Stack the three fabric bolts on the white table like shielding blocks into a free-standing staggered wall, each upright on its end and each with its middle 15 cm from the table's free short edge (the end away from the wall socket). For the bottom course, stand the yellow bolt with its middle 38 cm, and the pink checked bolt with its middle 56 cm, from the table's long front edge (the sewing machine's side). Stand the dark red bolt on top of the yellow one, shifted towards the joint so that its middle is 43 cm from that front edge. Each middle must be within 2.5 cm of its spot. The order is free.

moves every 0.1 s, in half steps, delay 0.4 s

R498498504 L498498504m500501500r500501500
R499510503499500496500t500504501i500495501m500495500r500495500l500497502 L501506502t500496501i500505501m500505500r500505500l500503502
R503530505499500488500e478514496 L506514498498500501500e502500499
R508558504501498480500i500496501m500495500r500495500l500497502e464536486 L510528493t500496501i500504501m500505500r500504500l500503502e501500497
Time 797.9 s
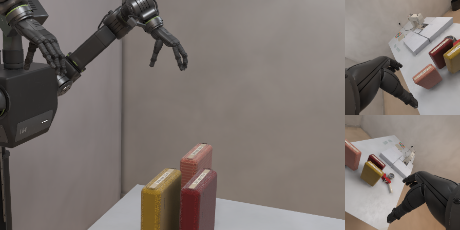C515 R426563559500600500593499464081t513490603i518589604m503589605r489590602l476588586e337553567 L498575649500600500407500536081t513510603i518411604m503410605r489410602l476412586e455552728

R512580504503496472500t500505501i500498500m500500501l500498501e461566466 L515538490496500501500t500494501i500502500m500501500r500502500l500502501
R519598507504496466500t500510502i500496501m500499500e466598446 L519546489496500501500t500498500i500501500m500501500
R528608510505496461500t500501500i500499500e474620436 L524552486496500501500
R538610513504494459500i500501500e484630436 L529556486494500502500
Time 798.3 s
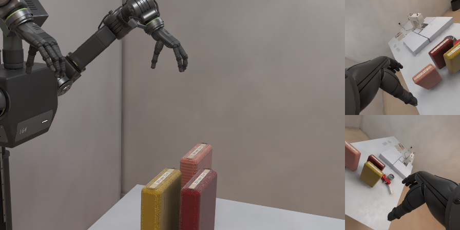C515 R426566559504600500593496463079t513493604i518584605m503585605r490585602l476585587e335554567 L499576648500600500407500537079t513507604i518416605m503415605r490415602l476415587e455552728

R546610518504494456500e490628446 L529558486
R553606522503492457500e496604462 L530558487494500502500
R558602526503492457500 L528558488494500502500
R565598529502492460500 L528558488494500502500
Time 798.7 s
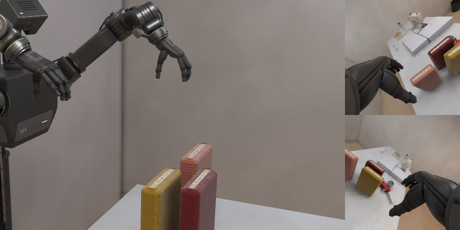C515 R430582559523597502591479465072t513499605i518582606m503584605r490584602l476584588e329567560 L502584646499600498407500537075t513504604i518417605m503416605r490416602l476416588e456554727

R573592530504492466500 L528556488494500502500
R584584528504494481500 L529558486
R595574523504498499500e637664454 L530558484496500501500
R603566517505502518500e675676470 L530558484494500502500
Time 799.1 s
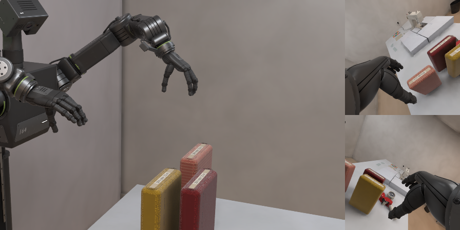C515 R441599562546588505584457467076t513495605i518583606m503584605r490584602l476584588e328585553 L507594643498600495407500537075t513504604i518417605m503416605r490416602l476416588e460558726

R609556523505502533500e697648493 L528556484494500502500
R615548531505502543500e706596513 L527558487494500502500
R619538538504502545500e697536524 L527556487494500502500
R622528539502502547500e683484532 L527558487
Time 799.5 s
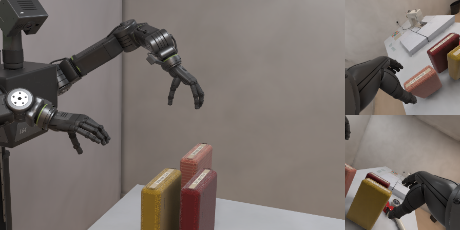C515 R455613566554583509581450469076t513495604i518583606m503584605r490584602l476584588e340603546 L512604640497600492407500537075t513504604i518417605m503416605r490416602l476416588e464563724

R621522537502504547500e665448538 L526560485494500502500
R610516532503504544500e644428543 L524554486
R597512529501504538500e623424547 L520546487
R577506521500504529500e591430542 L517536489
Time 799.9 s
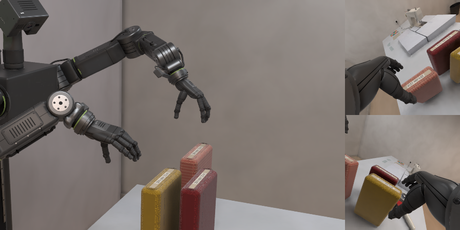C515 R474622570535593512590471466076t513495604i518583606m503584605r489584602l476584588e372622546 L517613637496599489407500537075t513504604i518417605m503416605r490416602l476416588e467568722

R557502513498504518500e565444536 L512528492e506514484
R535502505e540464524 L507518496e506514487
R516500499501502504500
hold
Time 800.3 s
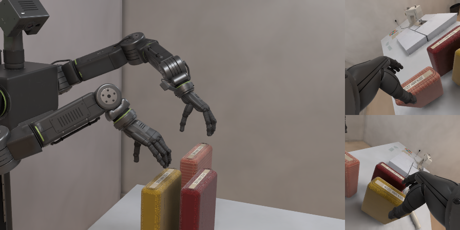C515 R492625576511598513594494465076t513495604i518583606m503584605r489584602l476584588e397612552 L522622634495599487407500537075t513504604i518417605m503416605r490416602l476416588e469573718

hold
hold
R498500501
hold
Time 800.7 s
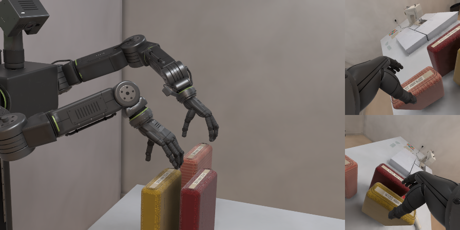C515 R498625578505599513593499464076t513495604i518583606m503584605r489584602l476584588e405605557 L523625633495599487407500537075t513504604i518417605m503416605r490416602l476416588e470575717

hold
R497498502 L497498502
L495496503
hold
R497498502
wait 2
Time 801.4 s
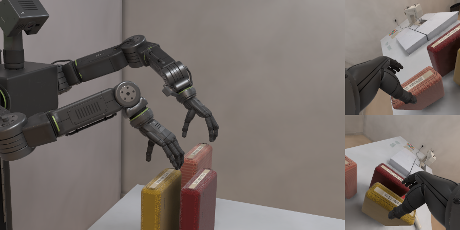C515 R498625577505599513593500464076t513495604i518583606m503584605r489584602l476584588e405605557 L523626633495599487407500537075t513504604i518417605m503416605r490416602l476416588e470575717

R496528498t500501500e495502496 L498528501
R497558495t500501500m500499500e486498490 L500556500
R495578496t500499500e483502490 L497578499499498498500
R496580498499500498500t500499500 L497580499
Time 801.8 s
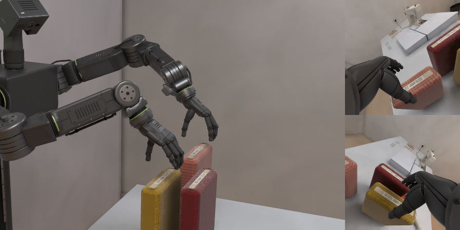C515 R498625577505599513593500464076t513495604i518583606m503584605r489584602l476584588e405605557 L523625634495599487407500537075t513504604i518417605m503416605r490416602l476416588e470575717

R494570499 L496570501
R496556501 L496556501500500500500
R497536502 L497536502
hold
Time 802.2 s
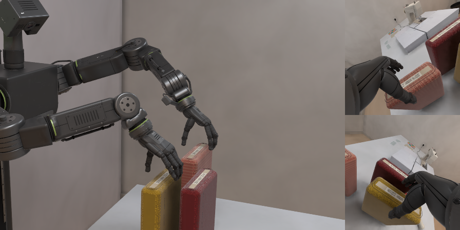C515 R498634577505599513593500464075t513495604i518583606m503583605r489584602l476584588e403605556 L523634633496599487407501536075t513504604i518417605m503416605r490416602l476416588e471577716

hold
hold
hold
Rt500503500i500498500m500497500r500498500 Lt500497500i500503500m500503500r500503500
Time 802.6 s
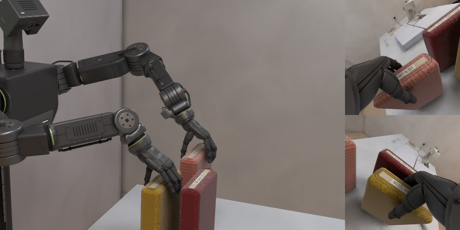C515 R497643576506599512593499464075t513495604i518583606m503583605r489584602l476584588e401608555 L523643633496599487407501536075t513504604i518417605m503416605r490416602l476416588e473582716

Rt500508500i500493500m500492500r500492500l500496502 Lt500491500i500508500m500508500r500508500l500504502
Rt500512500i500489500m500488500r500488500l501493503 Lt500488500i500512500m500512500r500512500l501507503
Rt500511500i500490500m500488500r500488500l500498501 Lt500488500i500511500m500512500r500512500l501508503
Rt500511500i500490500m500488500r500488500l500504498 L497498502t500488500i500511500m500512500r500512500l500498499
Rt500501500i500490500m500491500r500488500 Lt499500500i500508500m500512500r500512500
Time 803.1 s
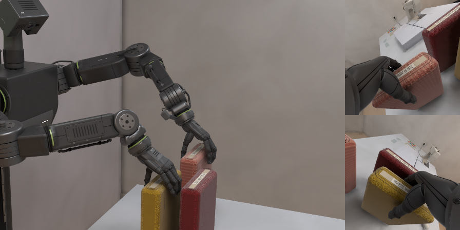C515 R497644577506599512593499464072t513497605i518582606m503581605r490583602l476584588e401608555 L523644633496599487407501536072t513503604i518419605m503418605r490418602l476416588e473582716

Ri500500499m500500499r500500499l500501499 Lt500493500i500502500m500501500r500501500l500504501
Rt501515499i500498499m500499499r500499500l500501500 Lt501478497i500506499m500501499r500501500l500503501
Rt502530496i500494499m500498499r500499500l500501499 Lt502463492i500510498m500502498r500502499l500508503
Rt502536492i500486498m500492498r500496500l500489504 Lt503465492i499515498m500507498
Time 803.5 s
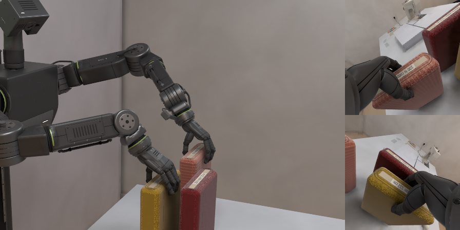C515 R497644576506599512593499464051t513506605i518570606m503569606r489569602l476583589e401608555 L523643633496599487407501536051t513494605i518431606m503431606r490431602l477421590e473582716

Rt502531492i499484498m500490498l500502499 Lt503467491i499520497m500512498
Rt502531491i499480497m500485497l501490504 Ll501503501
Rt502530492r501494499 Lr501505500
Rr501494499 Lt502468491r501505500l501501500
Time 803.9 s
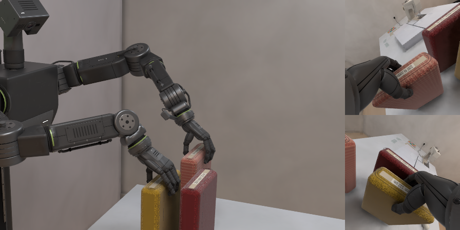C515 R497644576506599512593499464048t513510605i518570605m503570605r489570603l476584588e401608555 L523644633496599487407501536047t513489604i518431605m503430605r489430602l476424591e473582716

Rt502531491r501494499l500498501
Rm501489498r500494499l500501500
hold
Li500516497r500505499l499499500
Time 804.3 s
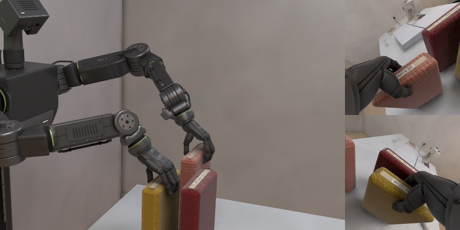C515 R497644577506599512593499464043t513512604i517567605m503568605r490568602l477575592e401608555 L523644633495599487407500536043t513488604i517433605m503433605r490432602l477425592e473582716

hold
R497496502
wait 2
R496486501500502500500 L498490501
R496476501 L498480501
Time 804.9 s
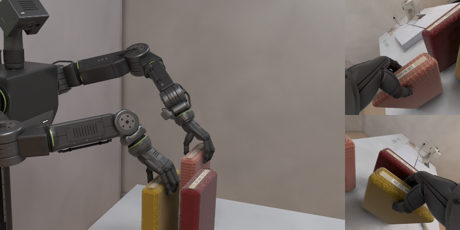C515 R497644577506599512593499464042t513512605i517567605m503567605r489567602l477576591e401608555 L523644633495599487407500536042t513488604i517434605m503433605r490433602l476425592e473582716

R496466501 L498468501
R495458503l499501500 L497460502
R493464504 L493466504
R495472503 L493472504
Ri500484497l501498501
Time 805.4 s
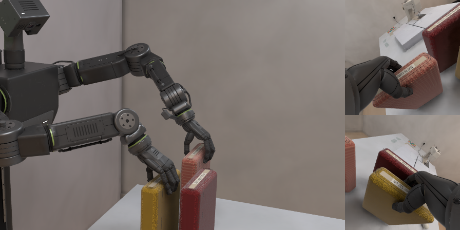C515 R497643576505599513593500464042t513512605i517567605m503567605r489567602l477576592e401608555 L523643633495599487407500536043t513488604i517434605m503433605r490433602l476425592e473582716

hold
hold
hold
hold
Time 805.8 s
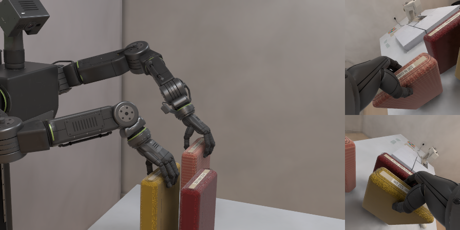C515 R497638576506599513593499463042t513512605i517567605m503567605r489567602l476576591e401606554 L523638633495599487407501536043t513488605i517434605m503433605r490433602l476425592e472580716

R495492503
R495492503 L496492505
R495492503
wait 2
R482492502 L476494497
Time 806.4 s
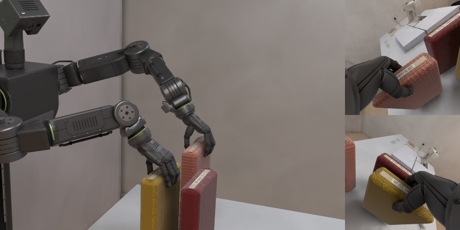C515 R497638576506599513593499463042t513512605i517567605m503567605r489567602l477575592e401606555 L523638633495599487407501536043t513488605i517434605m503433605r490433602l476425592e472580717

R465492502 L457494490
R447492500 L434494481t501468491r500504500l501500500e493480486
R433492497500496500500 L418492475
R423492496 L405490470500498500500
R417492495500494500500 L397492465
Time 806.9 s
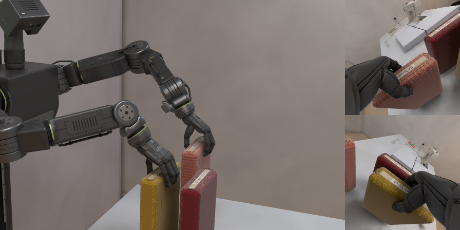C515 R497638577506599513593499463042t513512605i517567605m503567605r489567602l477574592e401605554 L523638633495599487407501536043t513488605i517434605m503433605r490433602l476425592e472580717

R416494496500494500500t500531491r501495500l500499500 L395494465500498500500
R417494498500494500500 L393494463e487476458
R417494498500494500500 L395492465e485476457
R417494498500494500500 L395492465e483476453
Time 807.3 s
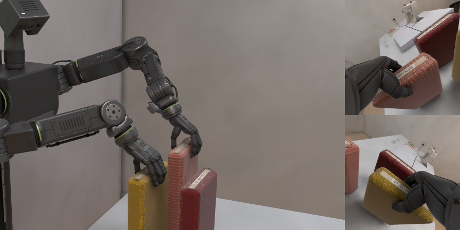C515 R487638576506599512593499464042t513512605i517567605m503567605r489567602l477574592e393606550 L511638629496599487407501536043t513488605i517433606m503433605r489433602l477425592e470576715

R418498497l500499500 L396494466500500500500e484482451
R422504499499498503500 L402498469e484486451
R442516500 L424512476e489498455
R465526502 L448524487e495508465
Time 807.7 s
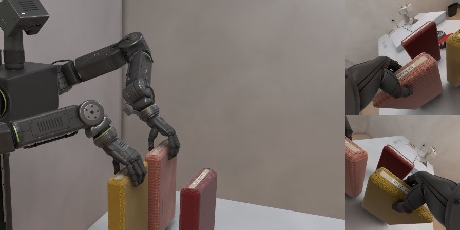C515 R474638575506599513594498467042t513512605i517567605m504567605r490567602l477573592e380606545 L494638622496599487406501535043t513488605i517433606m503433605r489433603l477425592e468571710

R484526501 L471530496r500505499l500501500e500514476
R495520503 L487526502e502514484
R497508502
L496502505t500468491l500501500
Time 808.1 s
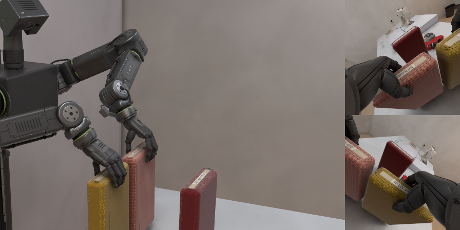C515 R462639574506599513595498469042t512512605i517567605m504567605r490567602l477572592e369606543 L478638616497599487406501535043t513488604i517433606m503433605r489433603l477425592e466569702

hold
R497502502
Lt501468491l500501500
hold
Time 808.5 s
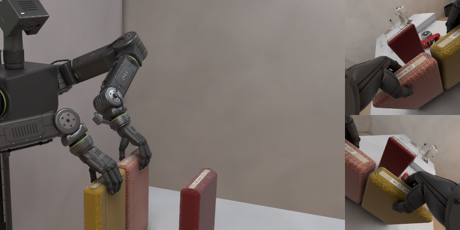C515 R460643574505599513595499469042t512512605i517567605m504567605r490567602l477572592e367607543 L475643615496599487406501535043t513488604i517433605m503433605r489433602l477426592e466570699

R498504504t501516497i500492499m500494499r500497500l500499500 L498502501t500483497i500508499m501504499r500503500
Rt501500500i500499500m500499500r500499500l499500500 Lt501500500i500501500m500501500r500501500l500499500
Rt500499500i500501500m500501500r500501500l500501500 Lt500501500i500499500m500499500r500499500l500498500
Rt500499500i500502500m500502500r500502500l501501500 Lt500501500i500499500m500499500r500498500l500497500
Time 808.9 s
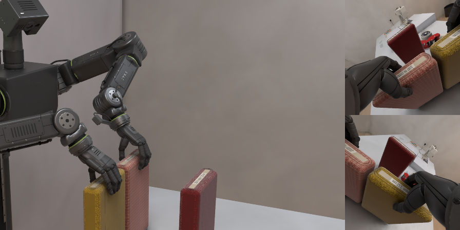C515 R460643574505599513595499469042t511512604i517567605m504567605r490567602l477572592e367607543 L475643616496599487406501535043t512488604i517433605m503433605r489433602l477428592e466570699

Ri500502500m500502500r500503500l501502500 Lt500500499i500498500m500498500r500498500
Rt500499500i500502500m500502500r500503500 Lt500501500i500498500m500498500r500497500l500497499
Rt501493500i500508500m500508500r500508500l500506498 L498500504t500507500i500492500m500492500r500492500l500493497
Rt501488500i500512500m500512500r500511500l500510496 Lt500511500i500488500m500488500r500489500l501493497
Rt501490500i500508500m500508500r500507500l500509496 Lt500509500i500492500m500491500r501493500l501493497
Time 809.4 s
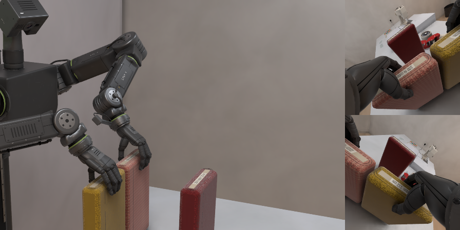C515 R460644574505599512595499469048t511508604i517569605m504569605r490569603l477573592e367607543 L475643615497599487406501535049t512492604i517431605m503431605r489431602l477425592e466571699

Rt501497500i500502500m500502500l499509495 Lt500503500i501498500m501497500l500493496
Rl499503499 Ll499497499
Rl499499501 Lt500498500l499500500
Rt500501500l500497502 Lm500501500l499502501
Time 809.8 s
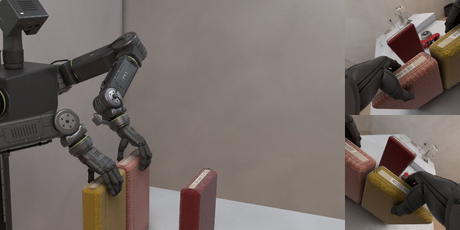C515 R460644574505599512595499469063t512502605i517577605m504577606r490577603l477579590e367607543 L475644615496599487406501535063t512498604i517423606m503423605r489423603l477420590e466571699

Rl500496502 Ll500503502
Ll500504502
Rl500498501
Rl500498501
hold
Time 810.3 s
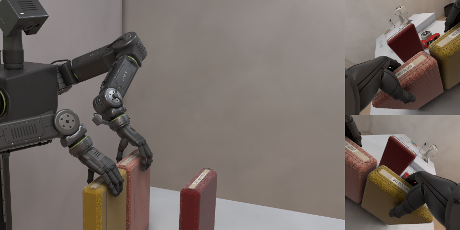C515 R460644574505599513595499469068t513499605i517580605m504579606r490580603l476584588e367607543 L475644615496599487406501535068t512501604i518421606m504420605r490421603l477416588e466571699

R499498503 L499500503
R501500502 L501500502
hold
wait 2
R498474501t500497500i500503500m500504500r500504500l500503499 L499484503
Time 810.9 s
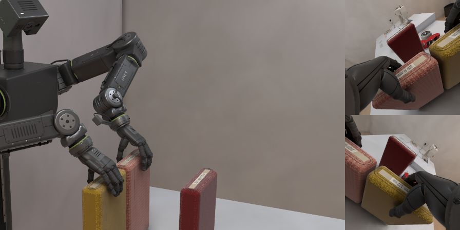C515 R460644574505599513595499469068t513499605i517580605m504579606r490580603l477581590e367607543 L475644615496599487406501535067t512501604i518421606m504421605r490421603l477420590e466571699

R498446501t500496500i500504500 L499466503
R506416501502500499500l500504498 L498442504498500501500
R521404503l500502499 L500426507496500501500
R558420507503502498500 L504422524492500503500e492468546
R597448515504502499500e597472519 L513426544489500505500e497472572
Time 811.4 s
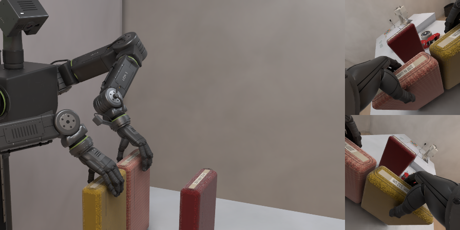C515 R460644574505599513595499469069t513499605i517580605m504580606r490580603l477581590e367607543 L475643615496599487406501535067t512501604i518421606m504421605r490421603l477420590e466571699

R625474515506504498500e613470528 L521448568487502506500e505486593
R637486514505504497500 L531468585486502507500e509502610
R640492512505506497500 L534484598484502506500e508516620
R641494514504506495500 L535490602487502506500e503524623
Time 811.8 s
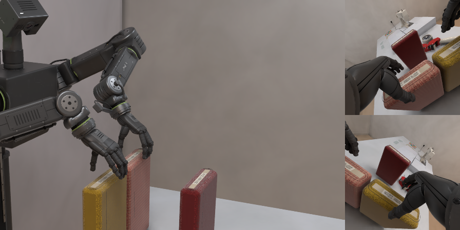C515 R463630573506599514595499469076t513495605i517584605m504583606r490583603l477583589e372604544 L475633616496599485406501535067t512501604i518421606m504421605r490421603l477420590e465566704

R643494512504506495500 L534494600487502506500e498530622
R642496511504504495500 L532494599487502506500e490534618
R631496509504504495500 L529496589489500505500e485534604
R617498509 L525498580491500504500e482530589
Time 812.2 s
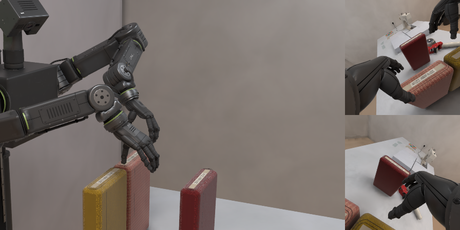C515 R485627575506598518594500467076t513495605i517584605m504583606r490583603l477583589e391600549 L480626628492597477406501535067t512501604i518421606m504421605r490421603l477420590e465565721

R592498508 L520498562
R568500508 L514498546
R538500503 L507498529
R517500501
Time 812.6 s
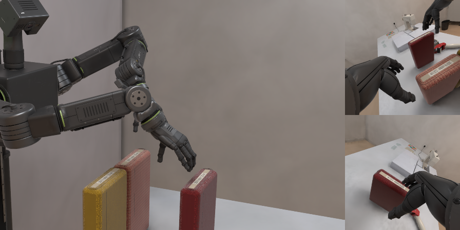C515 R509626577507598521594501465076t513495605i517584605m504583606r490583603l477583589e411598562 L485625644489595470407501536067t512501604i518421606m503421605r490421603l477420590e464570741

hold
hold
hold
hold
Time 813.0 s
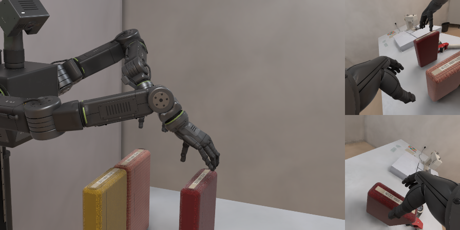C515 R522626579508597521593500464076t513495605i517584605m504583606r490583603l477583589e422597574 L488625653488594467407501536067t512501604i518421606m503421605r490421603l477420590e462573751

hold
R497500499
R496500498 L498498497
hold
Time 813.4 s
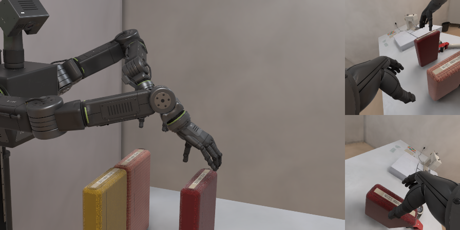C515 R523626579509597521593499464076t513495605i517584605m504583606r490583603l477583589e423597575 L489625653488594468407501536067t512501604i518421606m503421605r490421603l477420590e461574751

hold
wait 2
R493526500
R491552497500502500500
R491574497
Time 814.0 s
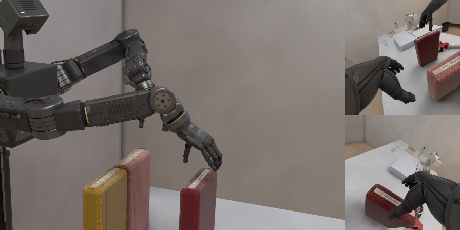C515 R523626578509597521593499464076t513495605i517584605m504583606r490583603l477583589e423597575 L489625653488594468407501536067t512501604i518421606m503421605r490421603l477420590e462574751

R492578498
R494570502
R496556501
R497534502
hold
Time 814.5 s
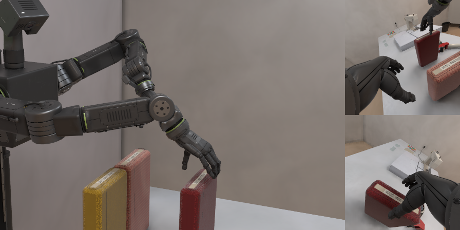C515 R522633578509597521593499463076t513495605i517584605m504583606r490583603l477583589e421601573 L489625653488594468407501536067t512501604i518421606m503421605r490421603l477420590e462574751

hold
hold
hold
Rl499500500
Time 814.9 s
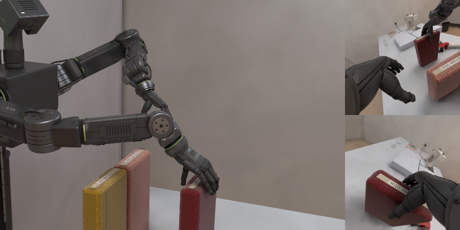C515 R522643578509597521593499463076t513495605i517584605m504583606r490583603l477583588e421605572 L489625653488594468407501536067t512501604i518421606m504421605r490421603l477420590e462574751

Rt500505500i500495500m500495500r500496499
Rt500511500i500489500m500490500r500490499
Rt500511500i500489500m500489500r500489500
Rt500510500i500489500m500488500r500488500
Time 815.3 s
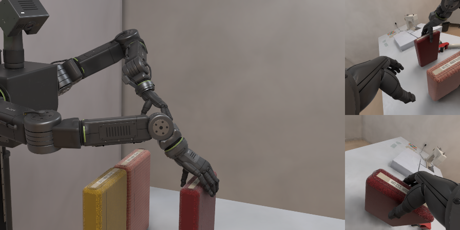C515 R522643578509598520593499463076t513495605i517584605m504583606r490583603l477583588e421606572 L489625653488594468407501536067t512501604i518421606m503421605r490421603l477420590e462574751

Rt500510500i500489500m500488500r500488500
Rt500502500i500496500m500497500l500499500
Rt500513499i500497500m500499499r500499500
Rt501527496i500492499m500497498r500499500l500498501
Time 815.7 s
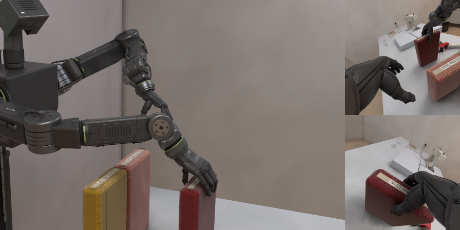C515 R522644578509597520593499463055t513505605i517573605m504573606r490573602l477583589e421606572 L489625653488594468407501536067t512501604i518421606m503421605r490421603l477420590e462574751

Rt502536492i500487498m500494498r500497500l500497501
Rt502533493i500485498m500492499
Rt502533491i500481497m500488498r500495499l500498501
Ri500480496m500487497r500494499l500495502
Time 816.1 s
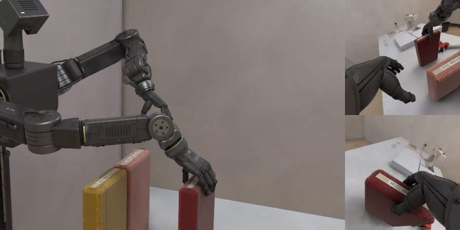C515 R522643578509597521593499463049t513507605i517569606m504569605r490569602l477580590e421606572 L489625653488594468407501536067t512501604i518421606m503421605r490421603l477420590e462574751

hold
Rl500499500
Ri499483497m500490498r500495500l500499500
hold
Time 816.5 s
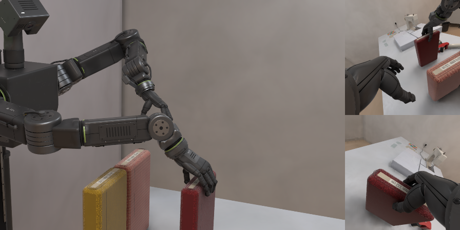C515 R522644578509597521593499463043t513513605i518568606m503569605r490569602l477578591e421606572 L489625653488594468407501536067t512501604i518421606m504421605r490421603l477420590e462574751

R496496501
R494488499
R494476499
R496454501
R493430504t502532491m501492499r500495499l500503499
R492402503
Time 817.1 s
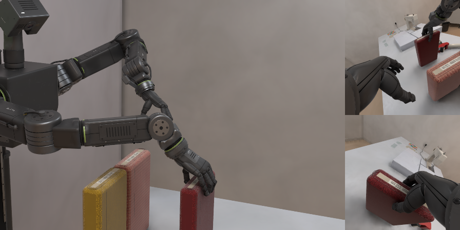C515 R522644578508597521593500464042t513512605i518566605m503566605r490566602l477574592e421606572 L489625653488594468407501536067t512501604i518421606m503421605r490421603l477420590e462574751

R492384503
R491368501
R489360502t500532491m500491498
R481356503
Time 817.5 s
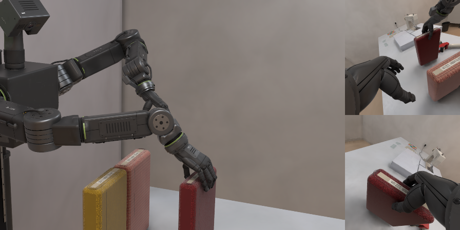C515 R522639578509597521593500463042t514512605i517566605m503566605r489566602l477574592e420603571 L489625653488594468407500536067t512501604i518421606m503421605r490421603l477420590e461573751

R468354507
R454360507e482426509
R441366508e467420498
R428374507e452414489
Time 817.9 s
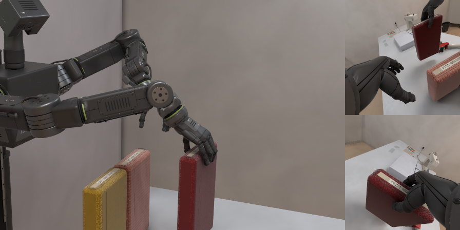C515 R521619578509597521593499463042t514512605i517567605m504567606r489566602l477575592e421594574 L489625653488594468407501536067t512501604i518421606m503421605r490421603l477420590e461573751

R419380509e439410485
R415390509r501495499l500499500e436414487
R417400512e435418493
R427416510e445432501
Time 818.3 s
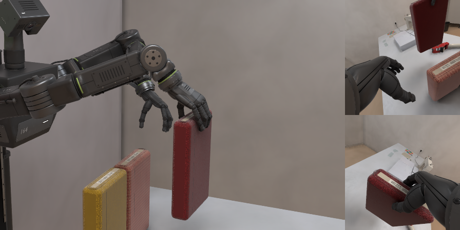C515 R515597579509597521593499463042t514512605i517567605m503567606r489566602l477575592e419582574 L489625653488594468407501536067t512501604i518421606m504421605r490421603l477420590e461574751

R441432506e456446506
R461456502t499532490l499502499e474468505
Re489484505
hold
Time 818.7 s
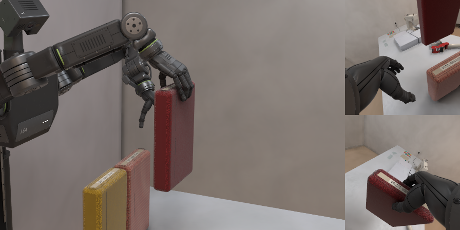C515 R503579580509597520593499463042t514512605i517566605m503566606r490566602l477573592e408567571 L489625653488594468407501536067t512501604i518421606m503421605r490421603l477420590e461574751

hold
hold
hold
hold
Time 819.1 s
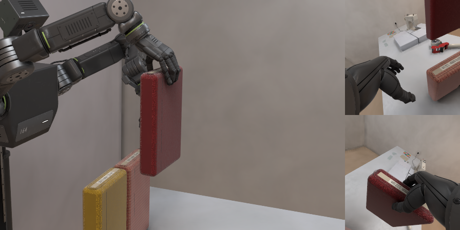C515 R496571581509597521593499463042t514512605i517566605m503566606r490566602l477573592e402560571 L489625653488594468407501536067t512501604i518421606m503421605r490421603l477420590e462574751

hold
R495494503
hold
hold
hold
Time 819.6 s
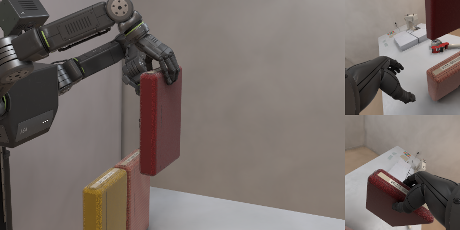C515 R495571581509597521593499463042t513512605i517566605m503566606r490566602l477573592e401560571 L489625653488594468407501536067t512501604i518421606m503421605r490421603l477420590e462574751

R473492503500498500500e483494492
R451492506500496500500e453488481
R425492510500492500500e431478472
R405494513500490500500e414480466
R392494515500490500500e403480466
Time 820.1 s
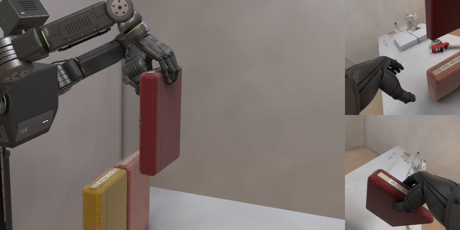C515 R495571581509597521593499463042t513512605i517566605m503566606r490566602l477573592e401560571 L489625653488594468407501536067t512501604i518421606m503421605r490421603l477420590e462574751

R385498515501490502500e400490466
R392502515501492502500e410502466
R407510512e427512470
R436522509e450516476
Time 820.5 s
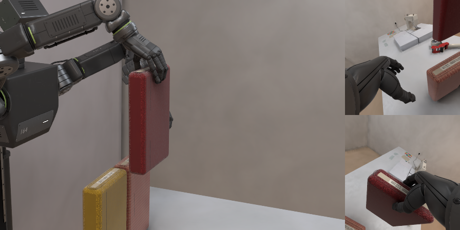C515 R486570582509597521594499466042t513512605i517566605m503566606r490566602l477574592e391557567 L489625653488594468407501536067t512501604i518421606m503421605r490421603l477420590e461574751

R463532506
R483532504
R492524503
hold
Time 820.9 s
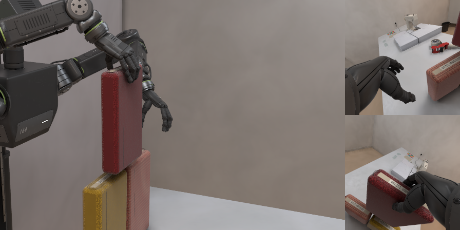C515 R468572584508597521596499470042t513512604i517566605m503566606r490566602l477574592e375557561 L488625653488594468407501536067t512501604i518421606m503421605r490421603l477420590e462574751

hold
hold
R498502501
hold
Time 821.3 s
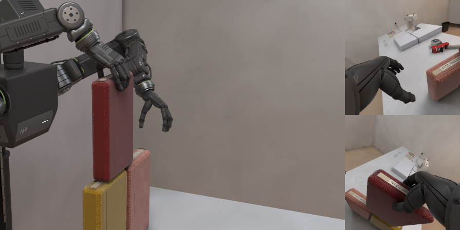C515 R464577585508597521596499471042t513512604i517566605m503566606r490566602l477574592e371559558 L489625653488594468407500536067t512501604i518421606m503421605r490421603l477420590e462574751

hold
R498504501t499517497i500492499m500496499r500498500
Rt500500501i500500501m500499500r500500501
Rt500499500i500501500m500501500r500501500
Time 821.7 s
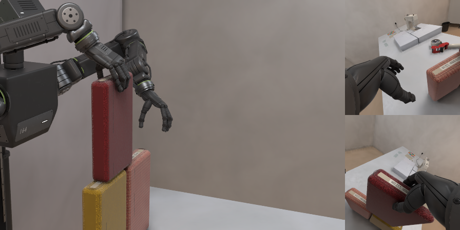C515 R464577585507597521596499471042t513512604i517567605m503567606r490566602l477574592e371559558 L489625653488594468407501536067t512501604i518421606m503421605r490421603l477420590e462574751

Rt500499500i500502500m500502500r500502500l500502499
Rt500500499i500502499m500502500r500503499l500503499
Rt500500499i500502500m500503500r500503500
Rt499494500i500508500m500507500r500508500l499508497
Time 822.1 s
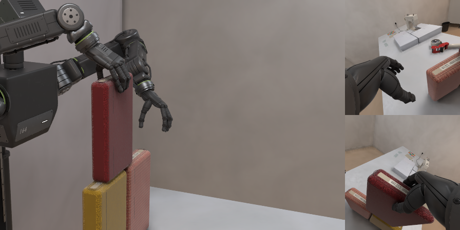C515 R464578585507597521596499471045t513509605i517568606m503567606r490567603l477574592e371560558 L488625653488594468407501536067t512501604i518421606m503421605r490421603l477420590e462574751

Rt499489500i500512500m500511500r500511500l499513494
Rr500508500l500512494
Rt500496500i500503500m500504500l500505497
Rt500501500l500499501
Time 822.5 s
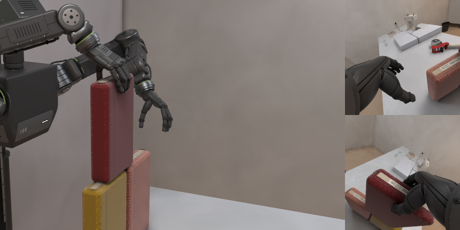C515 R464578585507597521596500471051t513507604i517571605m503570606r490570602l477577591e371560557 L489625653488594468407501536067t512501604i518421606m503421605r490421603l477420590e462574751

Rl500496502
Rt500502500l500496502
Rl500497502
Rl500497502
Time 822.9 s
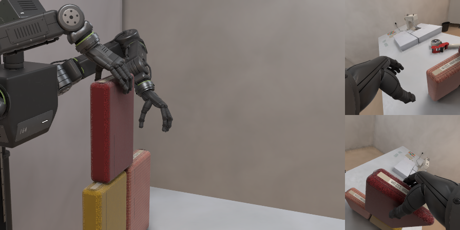C515 R464578585507597521596499471071t512497604i517581605m503580606r490579602l477588586e371560557 L489625653488594468407501536067t512501604i518421606m503421605r490421603l477420590e462574751

Rl500497502
hold
hold
hold
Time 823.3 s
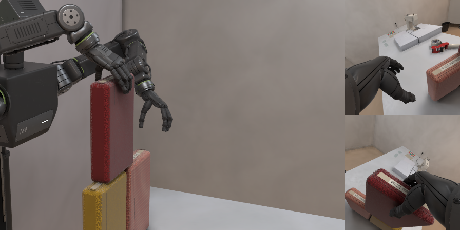C515 R464578585507597521596499471068t512499604i517580606m503580606r490579602l477584588e371560557 L489625653488594468407501536067t512501604i518421606m503421605r490421603l477420590e462574751

hold
hold
R501500502
hold
hold
R498498501
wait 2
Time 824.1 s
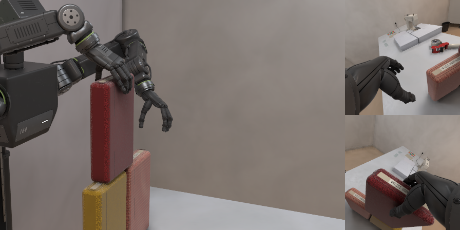C515 R464578585507597521596499471068t512499604i517580606m503580606r490579602l477581589e371560558 L489625653488594468407501536067t512501604i518421606m503421605r490421603l477420590e462574751

hold
R497476502
R496454501
R494426494503502493500
R491416482508502487500
R477430451514504481500e471510488
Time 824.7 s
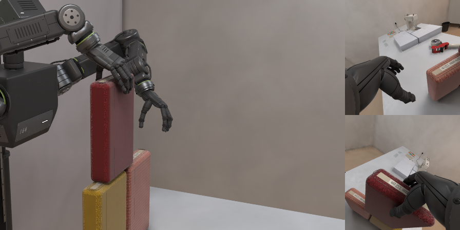C515 R464578585507597521596499471068t512499604i517580606m503580606r490579602l477581589e371560558 L489625653488594468407501536067t512501604i518421606m503421605r490421603l477420590e462574751

R462456417519506478500e448534470
R449480392519506475500
R445492383519506475500
R447500389516506477500
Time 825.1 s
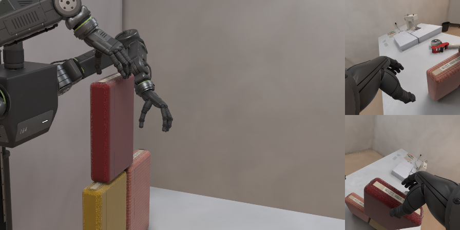C515 R464567583511596524595496470068t512499604i517580606m503580606r490579602l477581589e372558559 L489625653488594468407501536067t512501604i518421606m504421605r490421603l477420590e462574751

R454502403514504481500
R463500424
R473500446
R483500468
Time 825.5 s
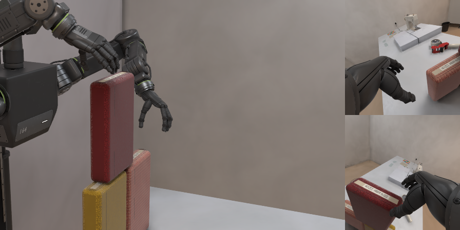C515 R457563566525591534593487466068t512499604i517580606m503580606r490579602l477581589e362565553 L488625653488594468407501536067t512501604i518421606m503421605r490421603l477420590e462574751

hold
hold
hold
hold
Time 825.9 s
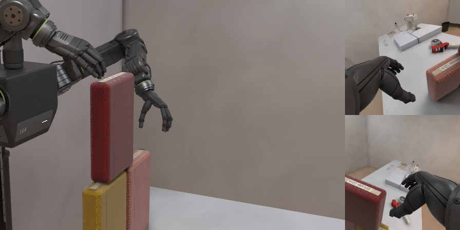C515 R451563554532587538592482464068t512499604i517580606m503580606r490579602l477581589e356574549 L488625653488594468407501536067t512501604i518421606m503421605r490421603l477420590e462574751

hold
hold
hold
hold
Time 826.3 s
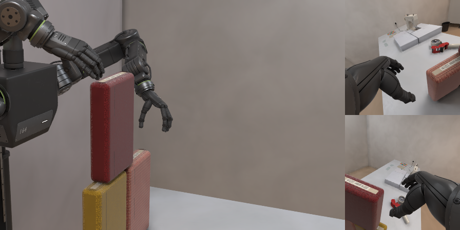C515 R451563552531587538592483464068t512499604i517580606m503580606r490579602l477581589e356574549 L489625653488594468407501536067t512501604i518421606m503421605r490421603l477420590e462574751

hold
hold
hold
hold
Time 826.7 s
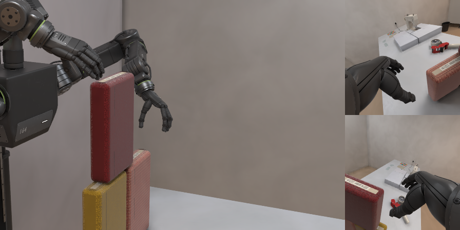C515 R451563552531587538592483464068t512499604i517580606m503580606r490579602l477581589e356574549 L488625653488594468407501536067t512501604i518421606m503421605r490421603l477420590e462574751

hold
hold
hold
hold
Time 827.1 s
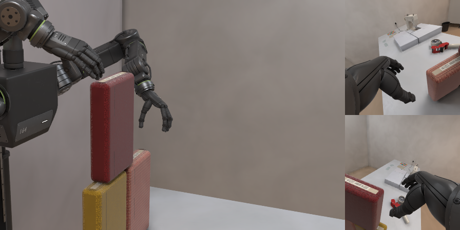C515 R451563552531587538592483464068t512499604i517580606m503580606r490579602l477581589e356574549 L488625653488594468407501536067t512501604i518421606m503421605r490421603l477420590e462574751

done
